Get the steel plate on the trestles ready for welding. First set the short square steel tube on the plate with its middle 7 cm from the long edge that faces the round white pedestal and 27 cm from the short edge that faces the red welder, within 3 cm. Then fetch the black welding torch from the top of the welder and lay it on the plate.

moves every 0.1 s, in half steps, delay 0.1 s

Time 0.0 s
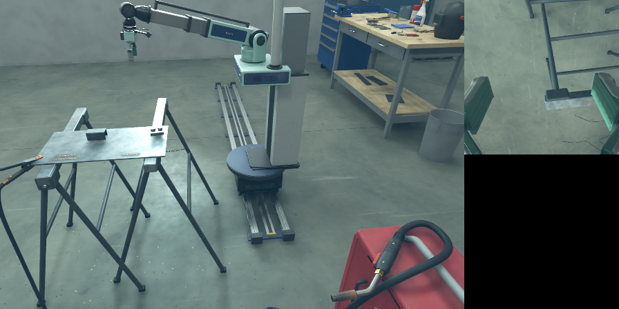C532 R369615669496600495510496401096e393565681

hold
R500504486500506500500
R499512466498518502500
R496522434497536507500
R494532406496556511496
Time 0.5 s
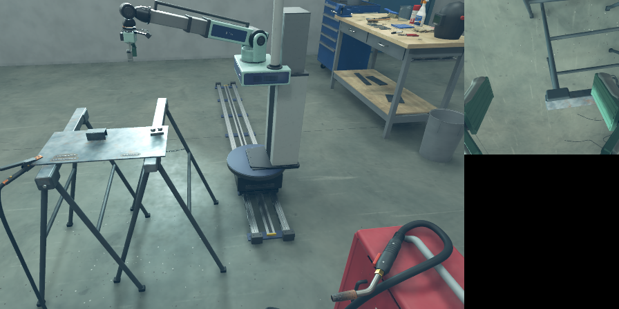C532 R369616666495600495505495400096e393565680

R492538388492574513500
R491542380488588516494
R491540380484594516500
R493538384481598519500
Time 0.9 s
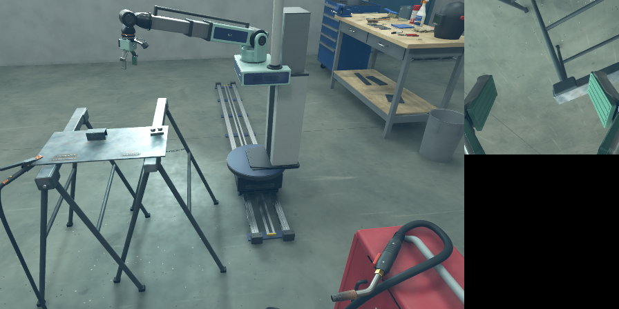C532 R368623647485599495462489408090e397572663

R494538390478600517500
R495536396474600518496
R493536400472598516500
R494536402468598515500
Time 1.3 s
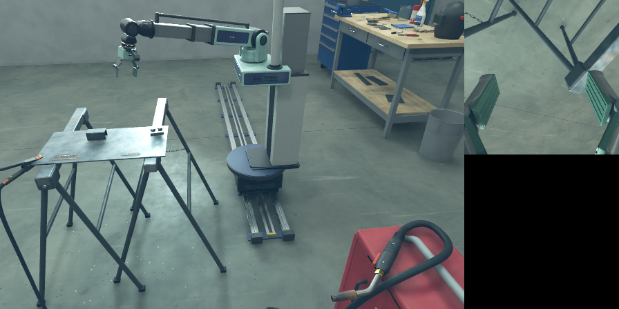C532 R367628632474596494426476437086e401576651

R494536402466598513500
R494536404463596511497
R494536404461596510500
R494536404459596510500
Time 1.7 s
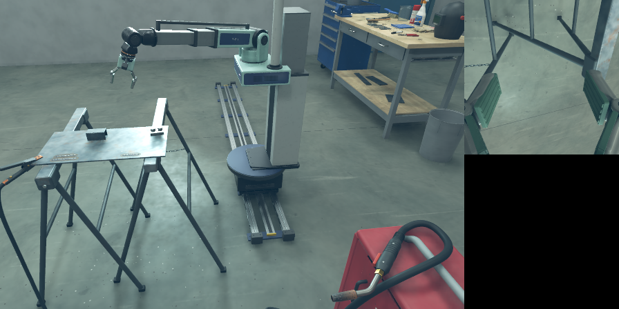C532 R366633617464593494408463487083e405583638

R494538404456596506500
R496540402456594504500
R495542400456594500500
R495546398455594496503
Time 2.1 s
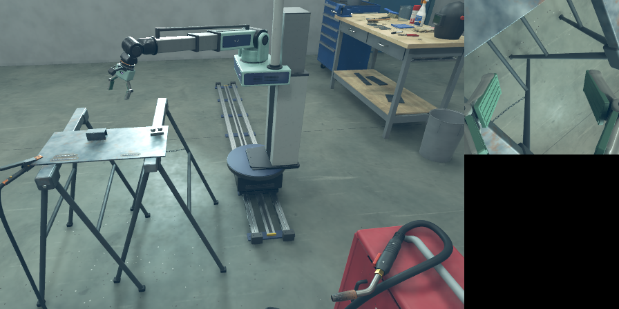C532 R365640600457590493420465548083e407591621

R494552392455592494500
R493556386454592492500
R495560383457588494500
R496562387461580494496
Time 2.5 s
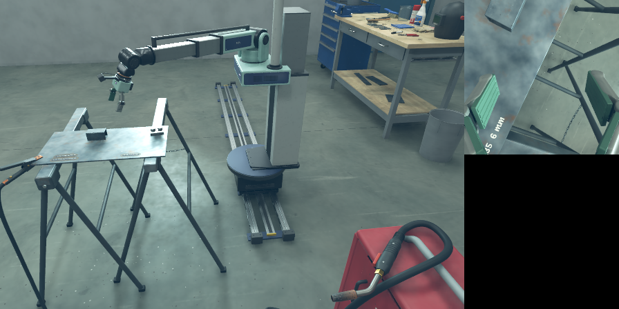C532 R364647585457590493448481584086e406596609

R496556402467564497500
R497548422475548498500
R496534448486530498500
hold
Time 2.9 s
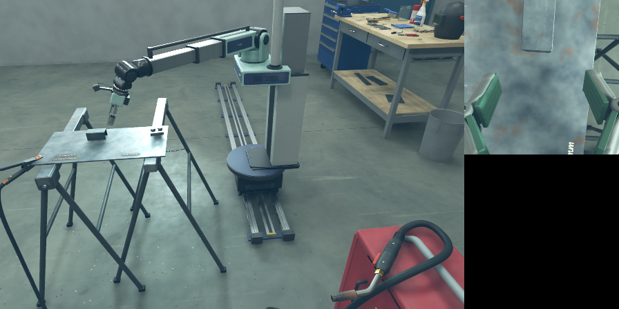C532 R364656570456590493480498598082e405604594

R500508488496506499500
hold
hold
hold
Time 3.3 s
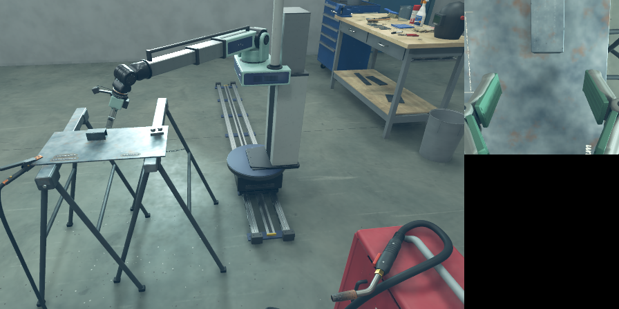C532 R364658568457590493484500599082e404606591

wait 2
R480508499500502500500
R460518500500504500491
R433536500502508500500
R419550500502508500483
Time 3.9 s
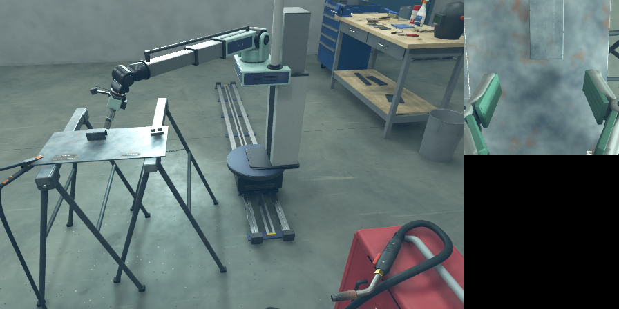C532 R359660568457590494486500599074e400608590

R421558499
R431560500500504500497
R449556499
R465546497
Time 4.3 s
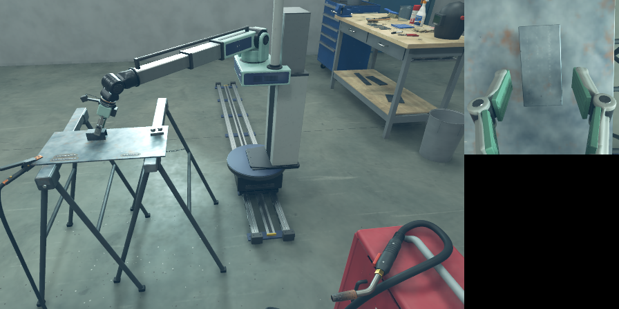C532 R349668567457590496489500599062e391614589

R480530499
hold
hold
R498502500500500500460
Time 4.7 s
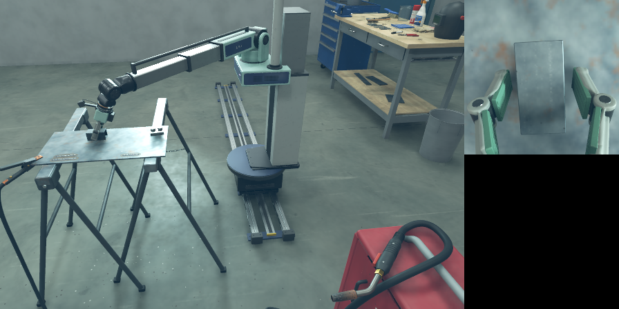C532 R345673567456590496489500599062e387620588

R498500500500500500460
R500500500500500500460
R500500500
R500500500500500500460
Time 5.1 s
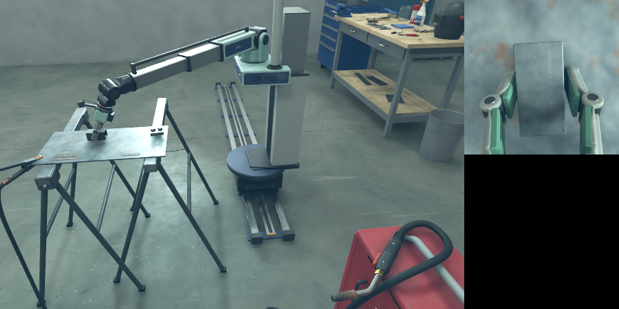C532 R345673567456590496489500599039e387620588

R500500500500500500490
R500500500500500500490
R500500500500500500490
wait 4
R502478498
R505454491
R516428469
R530416443500498500500
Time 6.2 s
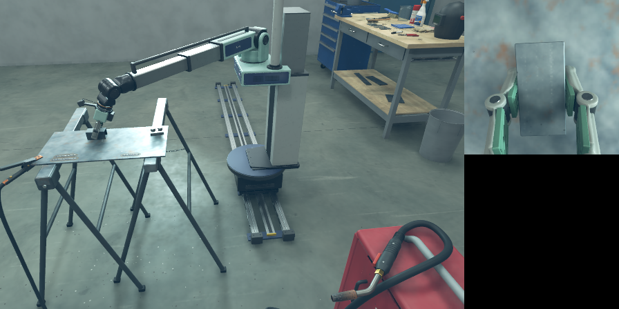C532 R345669567456590496489500599039e387615587

R546432410
R557460389500496500500
R559498380
R556530387
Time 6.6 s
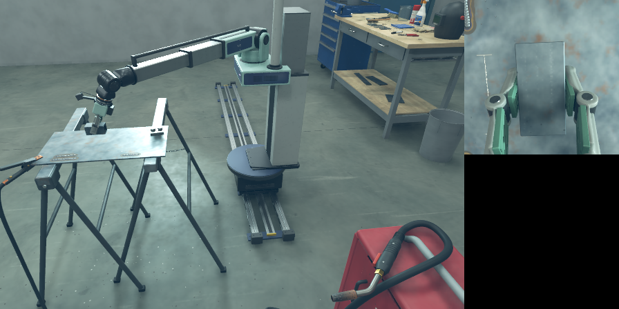C532 R352660553457590495488500599039e394608573

R544552415500498500500
R530564443
R514558472
R506548487
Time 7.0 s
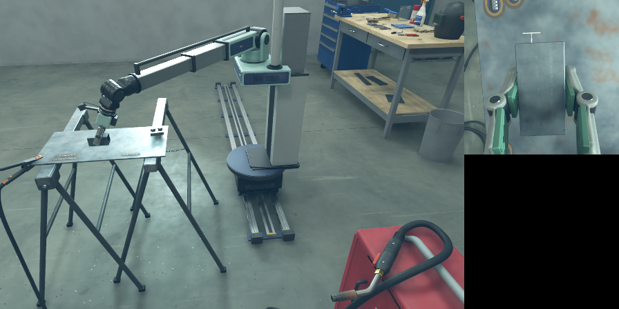C532 R359668540457590495487499599039e399616563

R503528495
R502514500
hold
hold
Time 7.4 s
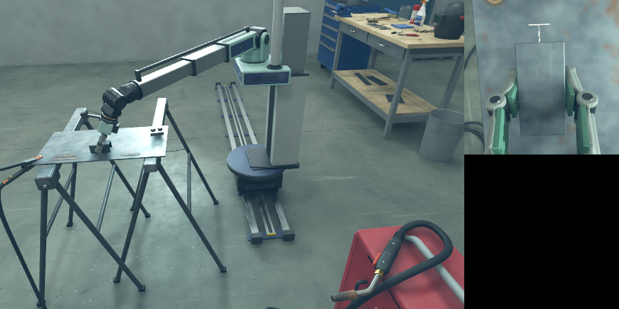C532 R359672539457590494487500599039e399620563

hold
R500500500500500500522
hold
hold
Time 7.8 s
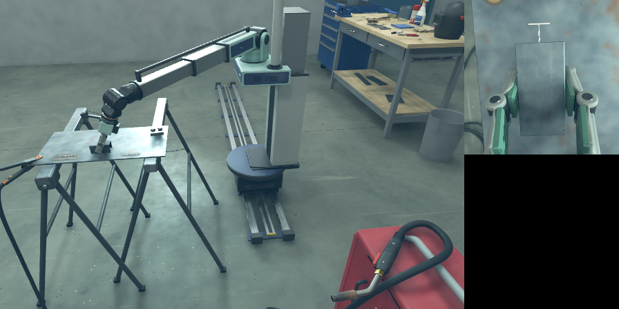C532 R359673539457590494487500599043e399620563

hold
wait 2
R506490501
R514472502
R532448510498500500509
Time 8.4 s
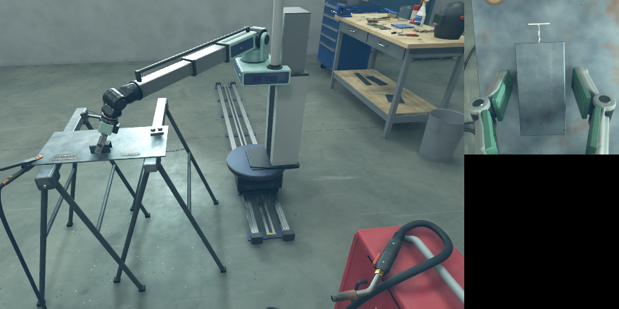C532 R359672539457590494487500599061e399620563

R552426521498502500500
R568422537500510500500
R578432549500524500500
R581450557500536500500
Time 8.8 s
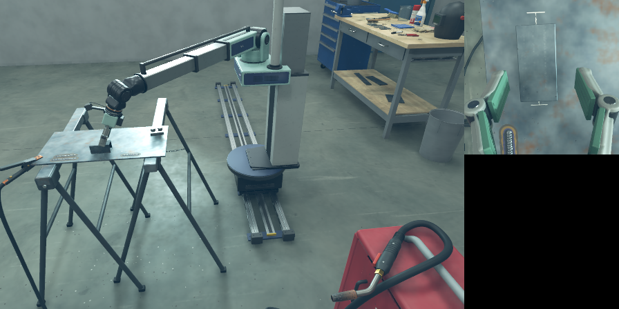C532 R366663542456590494488501599071e405611565

R577464559500542500500
R569476555500538500500
R558484548500530500500
R541490534502520500500
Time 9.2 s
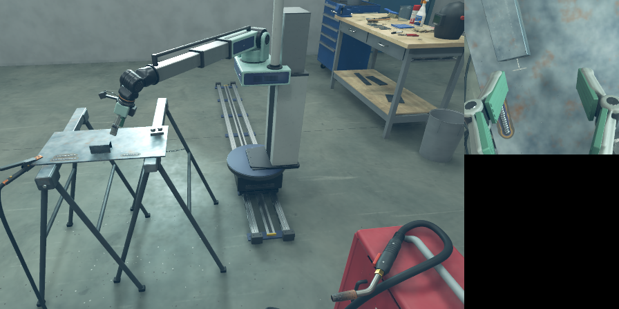C532 R379656552456590504510501600070e419605571

R525492521
R511496508
R503498504500502500500
hold
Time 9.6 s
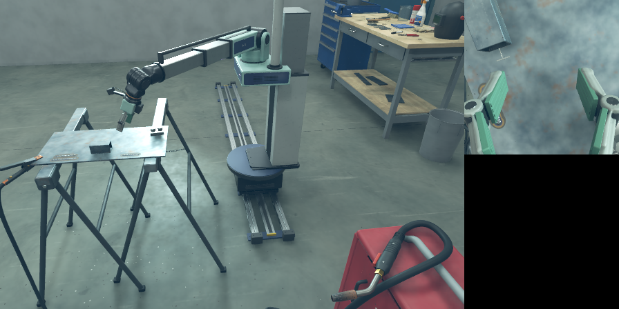C532 R383655555457590507516500599070e421604572

R500500500
hold
B500501502
B500504508
B500508518
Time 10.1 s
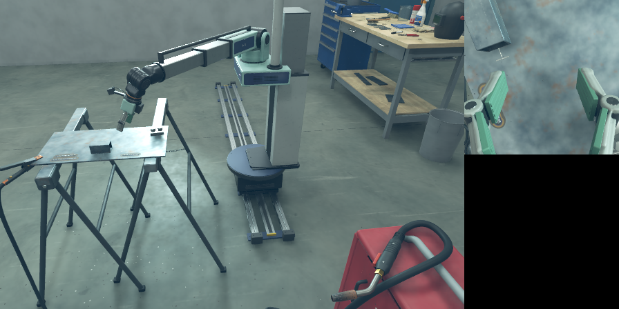C532 R384655555457590507516500599070e422604572

B500512528
B500517537
B501522546
B502526554
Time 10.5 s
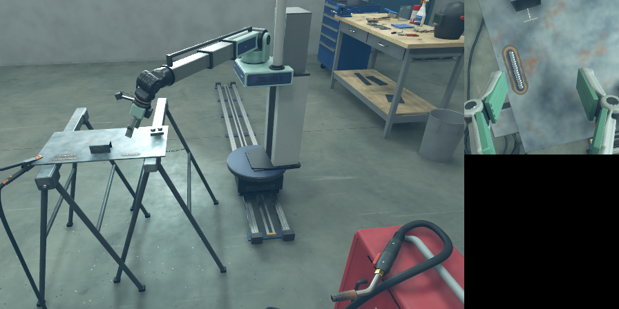C532 R402655536456590503507501600070e442604553

B503529561
B505532568
B507535573
B510538578
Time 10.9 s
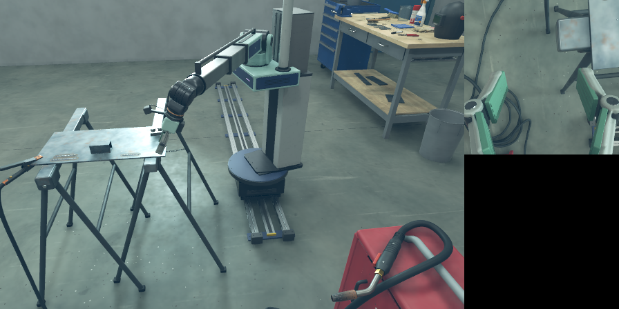C532 R437655505456590496492500600070e470604531

B513539581
B515540583
B517540584
B520539585
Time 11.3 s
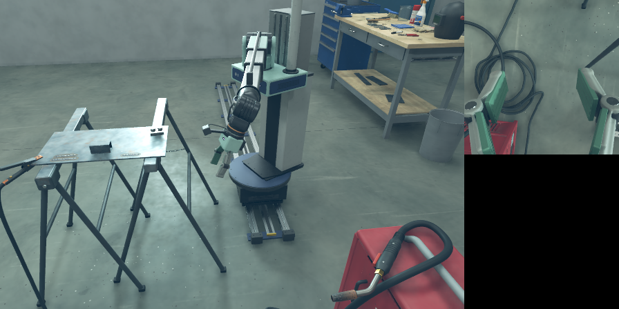C532 R493655469458590486469500595070e519604502

B522536584
B523533581
B524530577
B524527573
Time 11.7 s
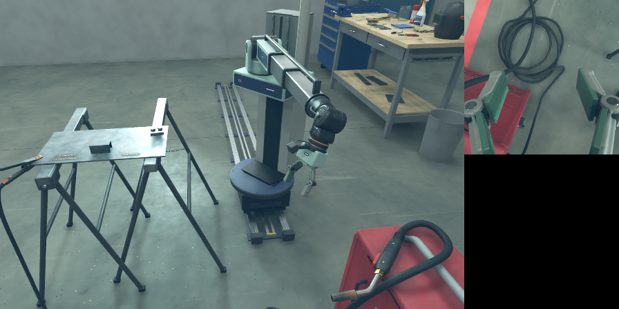C532 R563655444463590475444500583070e585604482

B524524568
B522520561
B520516553
B517513545
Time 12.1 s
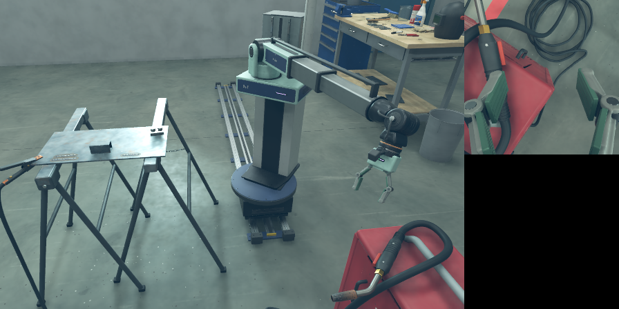C532 R607655438468590469431500572070e616604479

B514510537
B510507528
B507504519
hold
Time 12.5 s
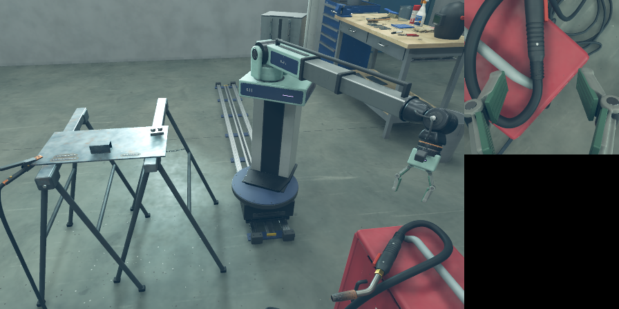C532 R636655439472590466423500563070e641604481

hold
hold
hold
hold
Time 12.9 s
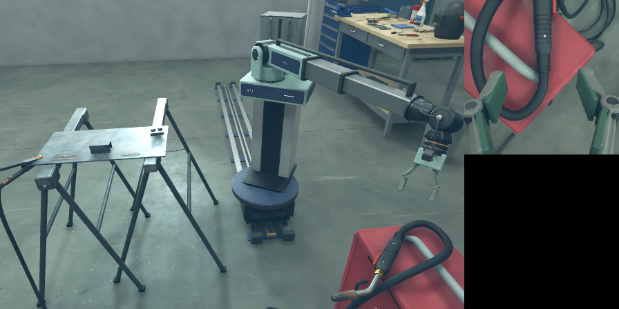C532 R637655439473590466422500563070e641604481

R502522500
R504548499
R506584497
R507608495
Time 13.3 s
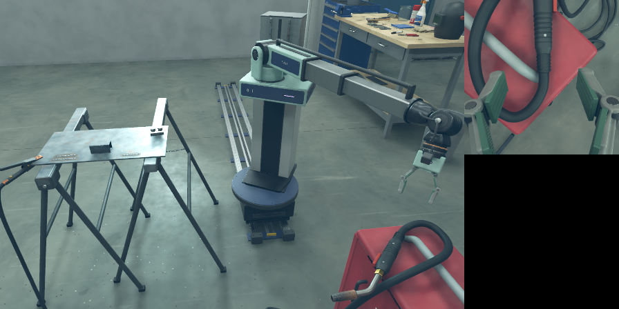C532 R638659439473590466422500563070e641606481

R507620495502500500500
R508620497
R506602497
R506580499
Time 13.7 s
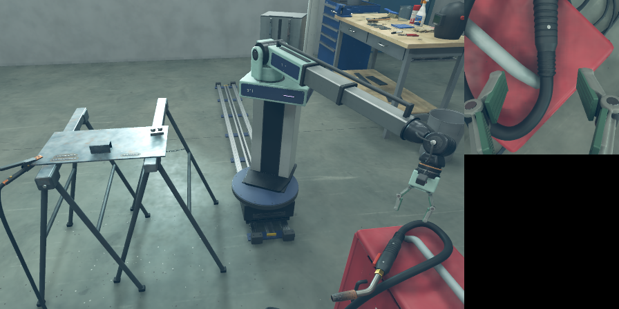C532 R639677438473590466422500563070e643621480

R504550499
R502526500
hold
hold
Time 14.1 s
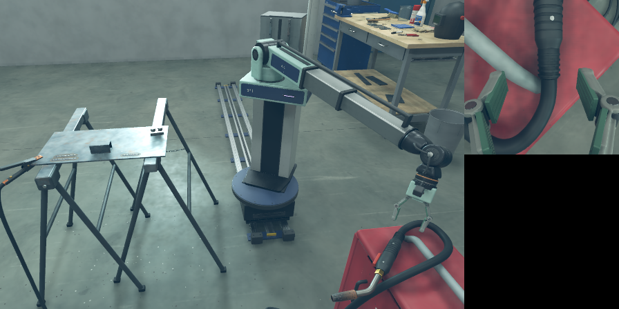C532 R640685438473590466422500563070e643630479

hold
hold
R484508486500502500496
R468516472500502500486
R447532453500504498500
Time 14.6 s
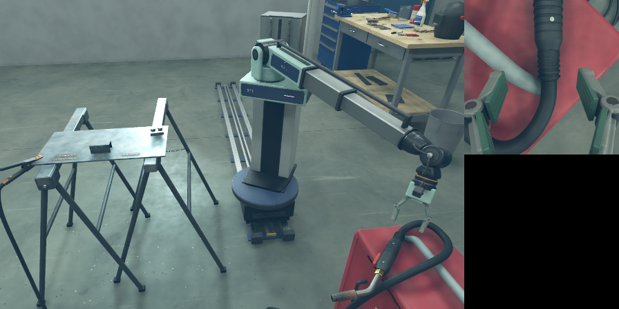C532 R638686437473590467423500563061e642631478

R435546441
R437558442
R444560450
R462556463
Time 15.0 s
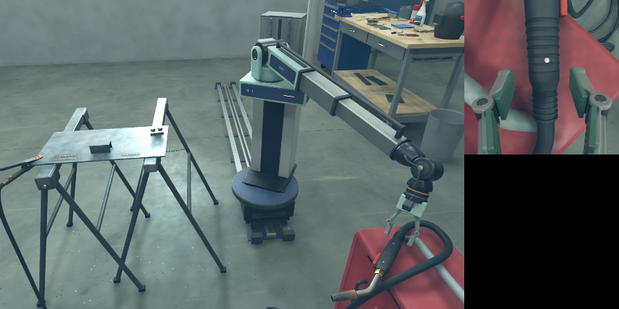C532 R629692429473590467423501564056e635636471

R474546473
R486532484
hold
hold
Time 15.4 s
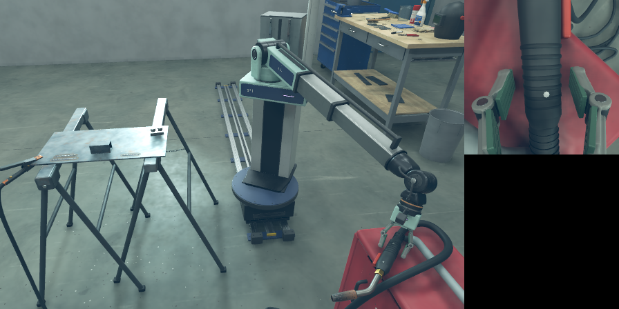C532 R625699425473590467423501564056e631643466

R498502500500500500460
R500500500500500500460
R500500500500500500460
R500500500500500500460
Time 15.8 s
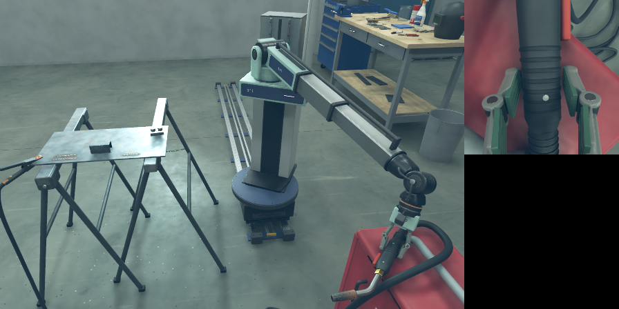C532 R625700424473590467423501564037e631644466

R500500500502500500490
R500500500502500500490
R500500500502500500490
hold
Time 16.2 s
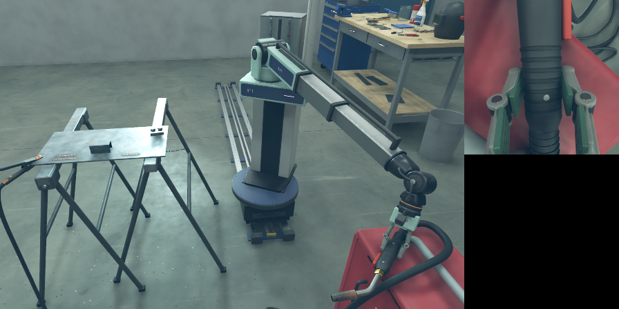C532 R625700424473591467423500564037e631644466

R500500500500500500500
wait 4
R500482500
R498462500
R494432503
R491406507
R483398511
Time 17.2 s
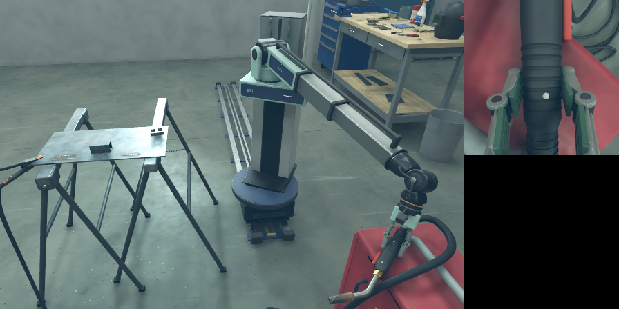C532 R625696424474591468423500564037e630640465

R476396516
R474410516
R476432518
R484456512
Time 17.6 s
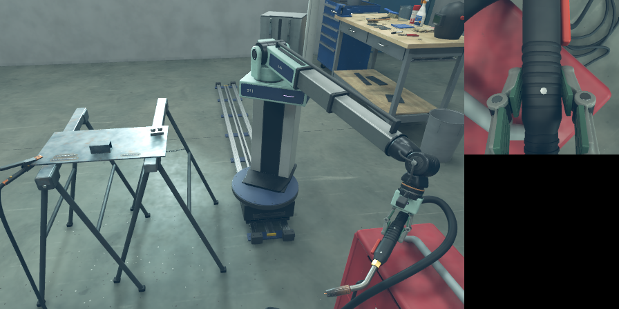C532 R622682426474591469424500565037e627627467

R493474507
hold
hold
hold
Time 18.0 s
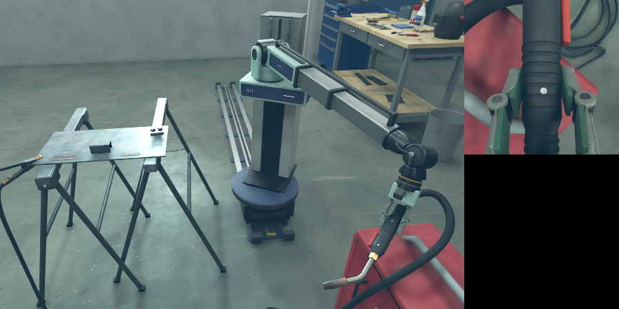C532 R620678427474591469424500565037e625623468

hold
hold
hold
R501490504
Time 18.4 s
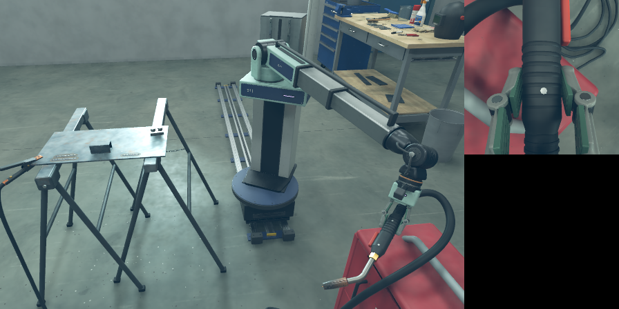C532 R620677427474591468424500565037e625623468

hold
hold
R501490504
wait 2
R485484510496500503500
R464476519496502503500
R434462534498504502500
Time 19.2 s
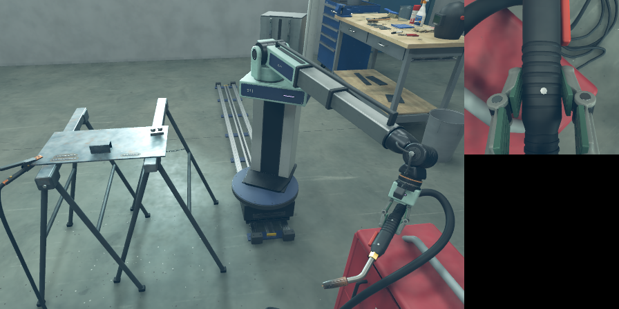C532 R619677428473591468424500565037e624622470

R408450546496506503500
R387444555496508503500
R375440561494510503500
R372440563496510503500
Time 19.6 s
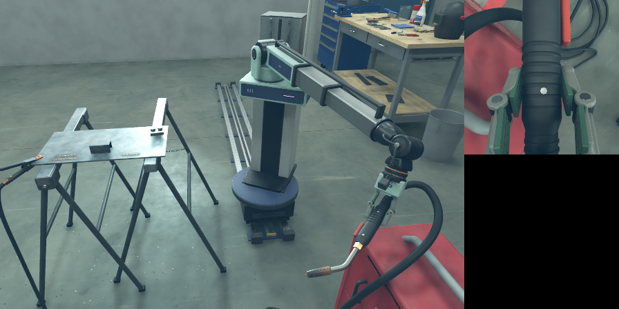C532 R605671434472591469426500567036e610617477

R370438565496512503500
R370438565496512503500
R368438566496514503500
R368440566496516503500
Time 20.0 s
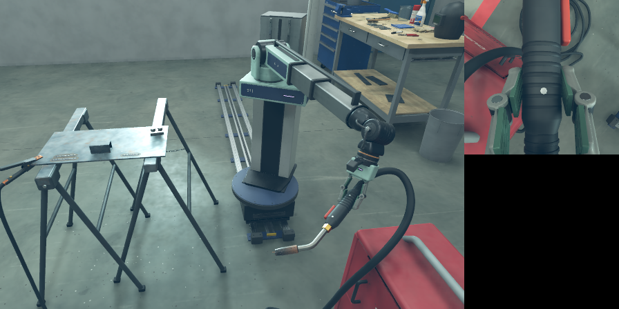C532 R584663444470591470430500572037e593609486

R368440568496516503500
R368442568496516503500
R369444570498516502500
R369444570498518502500
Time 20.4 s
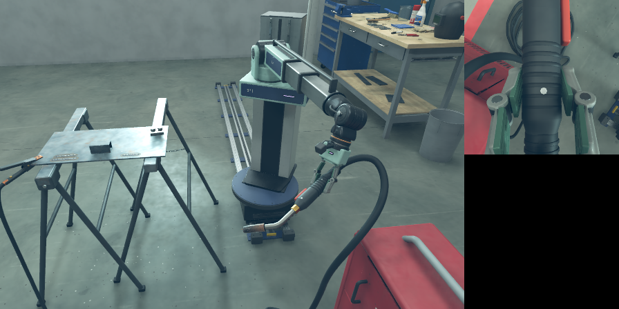C532 R564655454467591473437500577036e575602495

R367446570498518502500
R369448570497518505500
R369448570497518505500
R369448572497518505500
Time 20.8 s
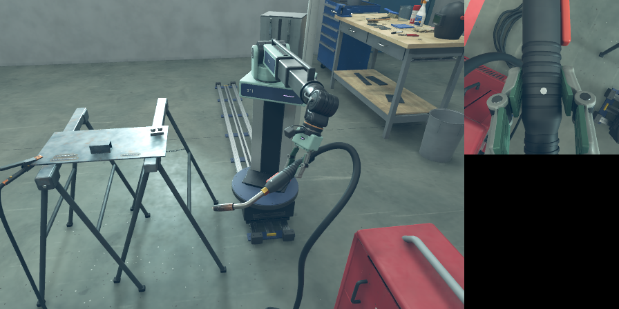C532 R543647464465591476444500583036e558596504

R369450572496518503500
R367454574496518503500
R367454574496518503500
R370456576499518504500
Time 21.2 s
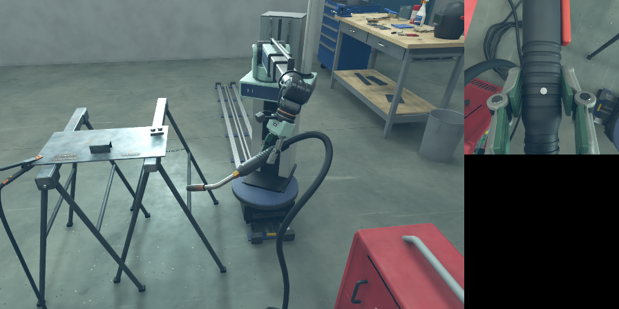C532 R522641475463591479452501588036e541591513

R370458576499518504500
R370460578499518504500
R370462578499518504500
R370464580499518504500
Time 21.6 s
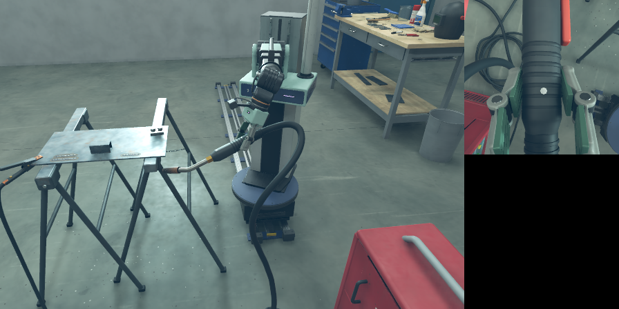C532 R504636485461591483460500592037e529588519

R370464580497518505500
R370466582497518505500
R370470582497516505500
R371474584499516504500
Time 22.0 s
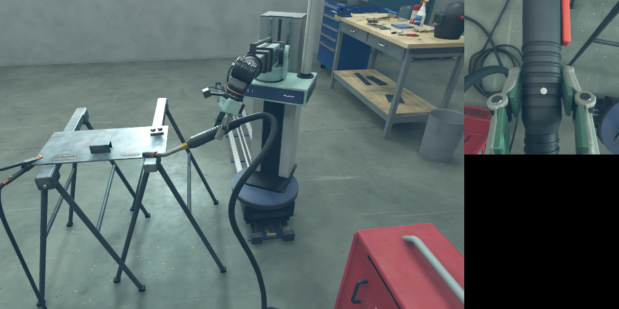C532 R483632497459590486469500595037e512584529

R371476584499514504500
R371478586499514504500
R371480587499514504500
R373484587499514504500
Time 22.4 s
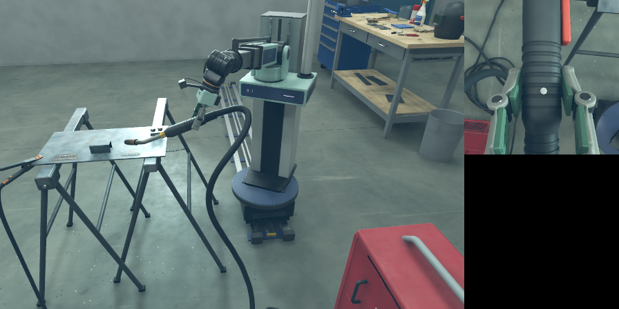C532 R460629511458590490477500597037e492582541

R374486589499512504500
R376488589499512504500
R374488591499510504500
R374490591499508504500
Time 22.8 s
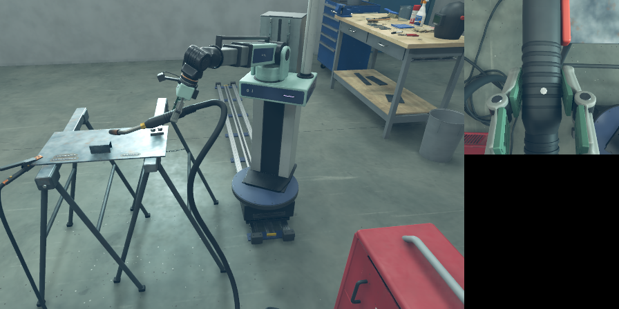C532 R440628524458590493484500599037e475581551

R374490589
R376490589
R376490589
R376492591
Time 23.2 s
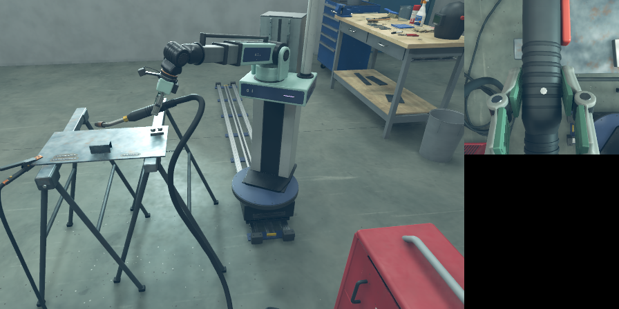C532 R420628538457590494486500599037e458581562

R376496589
R379512586
R386534579
R410564562
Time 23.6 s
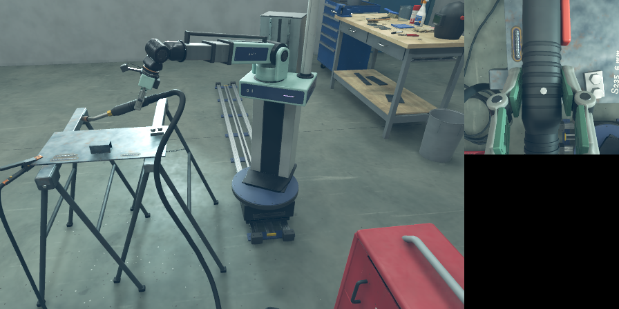C532 R402629550457590494486500599037e445582570

R439590541
R471598520
R491588507
R502572502
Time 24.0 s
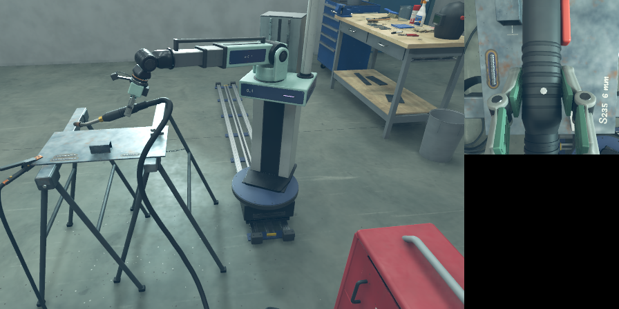C532 R390642558457590494486500599037e435593576

R506558501
R510552503
R512548502
R514548502
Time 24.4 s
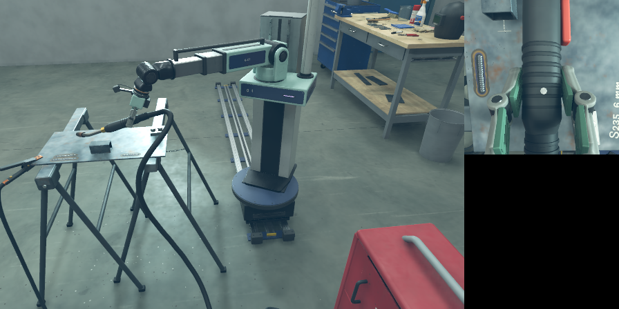C532 R390655558457590494487500599037e435605576

R516548502
R514548502
R514548502498500498500
R515546504
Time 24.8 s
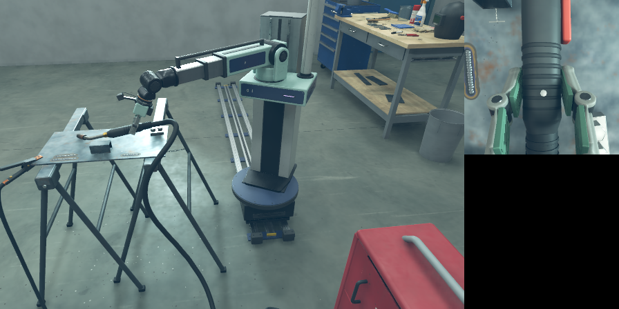C532 R392662558456590494487500599037e437610576

R514546502
R512532502
R508518501
hold
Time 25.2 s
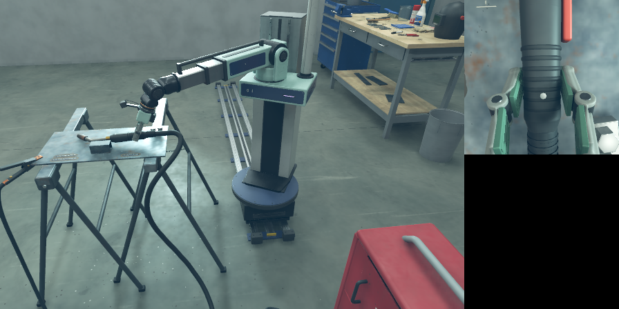C532 R393670558457590494487500599037e438617577

hold
hold
hold
hold
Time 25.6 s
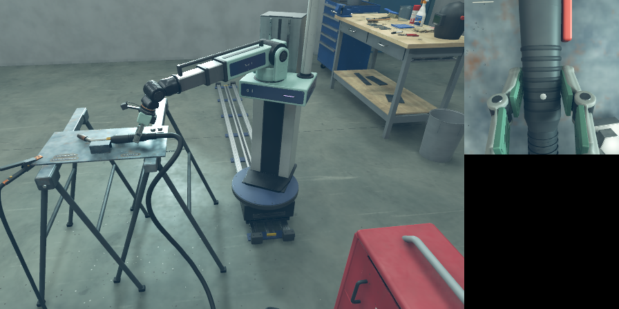C532 R394671558456590494487500599036e438618577

hold
hold
hold
hold
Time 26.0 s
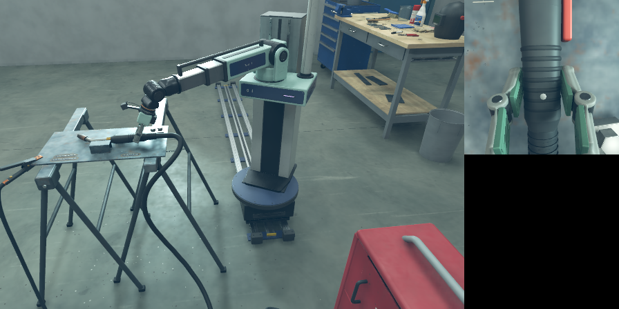C532 R394671558457590494487500599036e438618577

hold
hold
hold
hold
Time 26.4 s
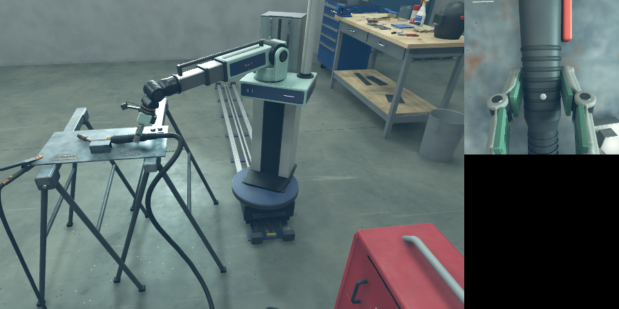C532 R394671558457590494487500599036e438618577

hold
hold
hold
hold
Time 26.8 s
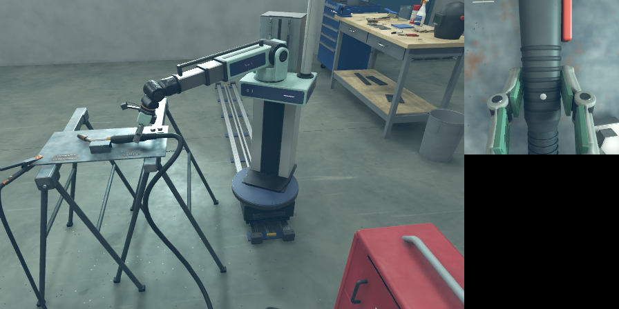C532 R394671558457590494487500599036e438618577

hold
hold
hold
hold
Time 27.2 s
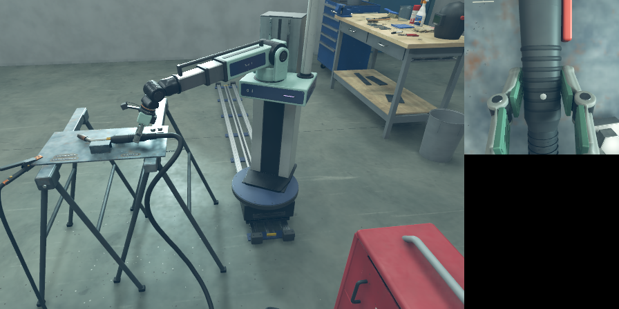C532 R394671558457590494487500599036e438618577

hold
hold
hold
hold
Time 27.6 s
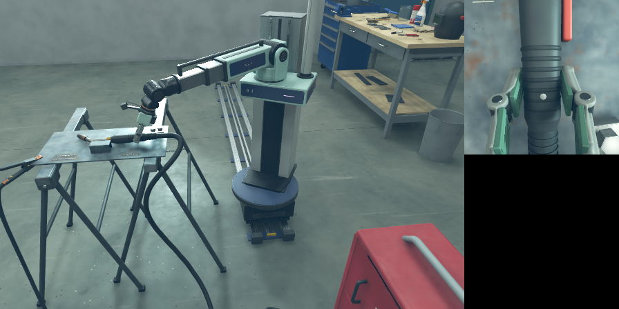C532 R394671558457590494487500599036e438618577

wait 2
R502494502
R502498502
R502502502
R502504500
R502506500
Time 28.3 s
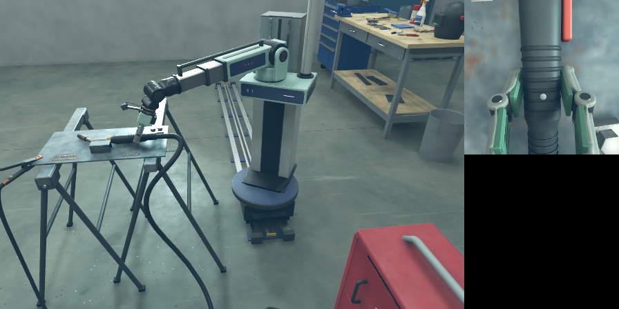C532 R394672558456590494487500599036e439619577

R502506500
R500508500
R500508500
R500494500
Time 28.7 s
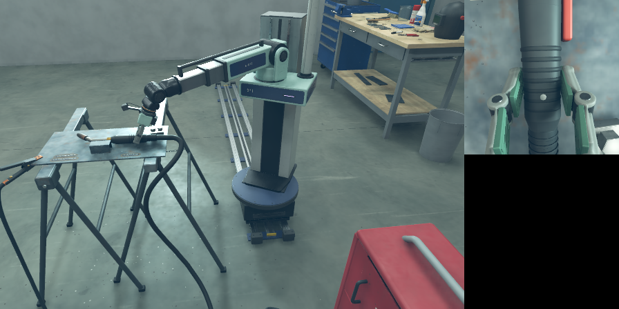C532 R394673558456590494487500599036e439619577

hold
hold
hold
hold
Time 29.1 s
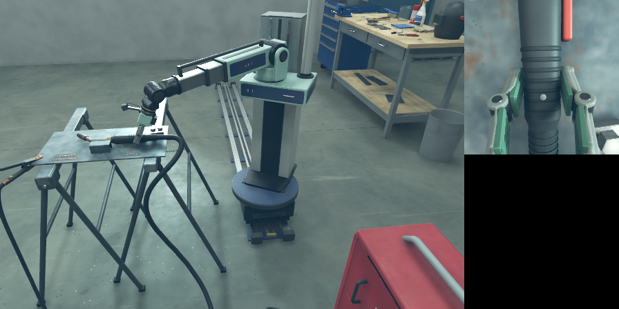C532 R394673559457590494487500599036e439619577

hold
R500500500500500502525
hold
hold
R500502502500500500500
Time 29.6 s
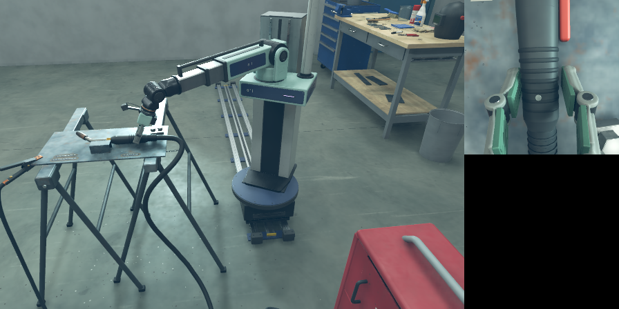C532 R394672558456590494487500599048e438619577

hold
hold
R502496502
R508476503
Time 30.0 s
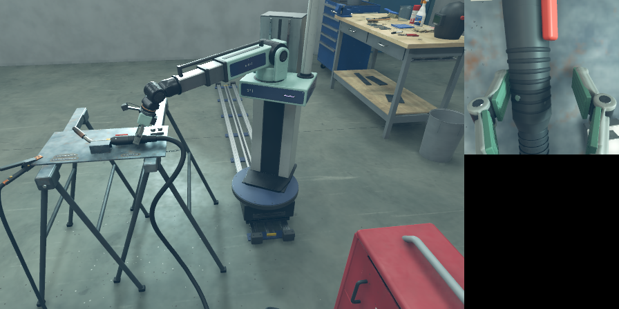C532 R394673558456590494487500599062e439619577

R519452503500500498505
R529420506497498496500
R538398509493496495516
R544382512489494492500
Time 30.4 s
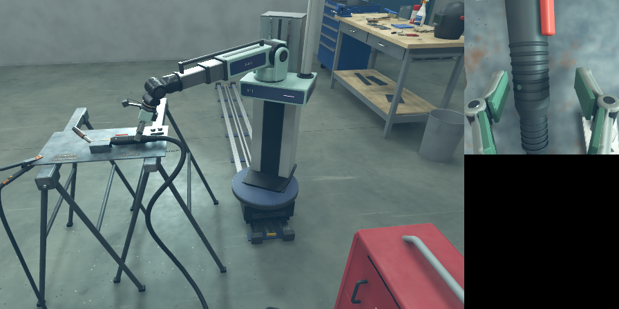C532 R396667559457590494487500599067e440614578

R547376515486492486509
R547378517484492484500
R543390516484492484500
R534410513486492488500
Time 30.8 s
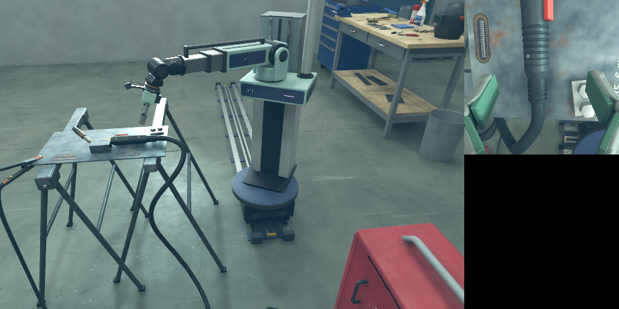C532 R403648561463592487483508598086e444598584

R524434511
R515462506
hold
R502494502
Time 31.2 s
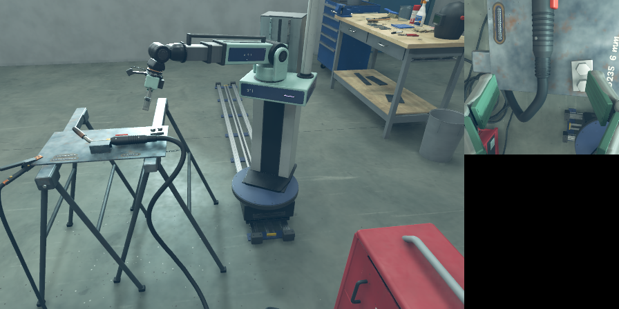C532 R407636563468593480481514597086e446587589

hold
hold
hold
hold
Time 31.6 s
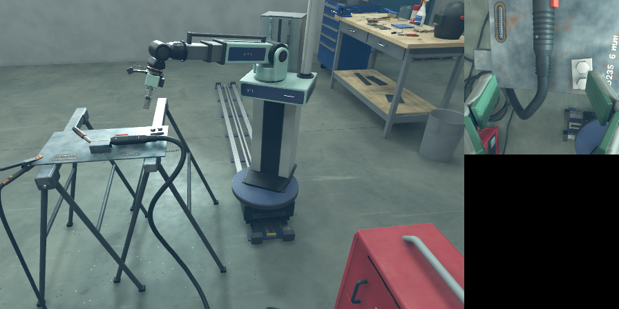C532 R408635563468593480481514597086e446587589

R500502498
hold
hold
hold
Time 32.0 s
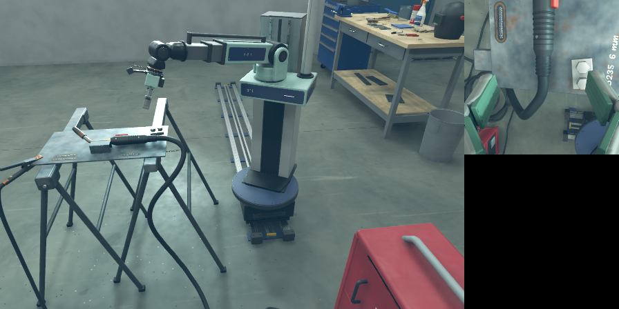C532 R408636563468593480481514597086e446587589

hold
hold
hold
hold
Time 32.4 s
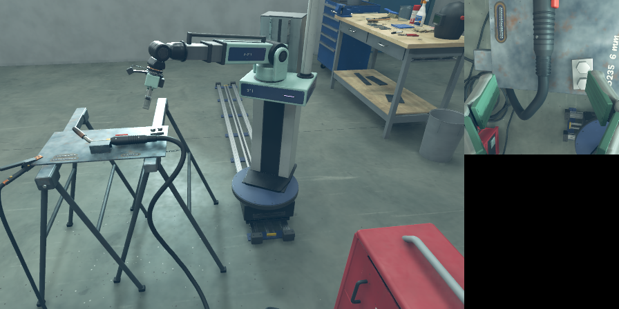C532 R408636563468593480481514597086e446587589

hold
hold
hold
hold
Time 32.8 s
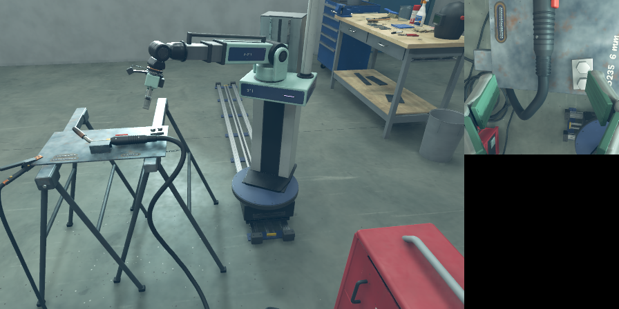C532 R408636563468593480481514597086e446587589

done
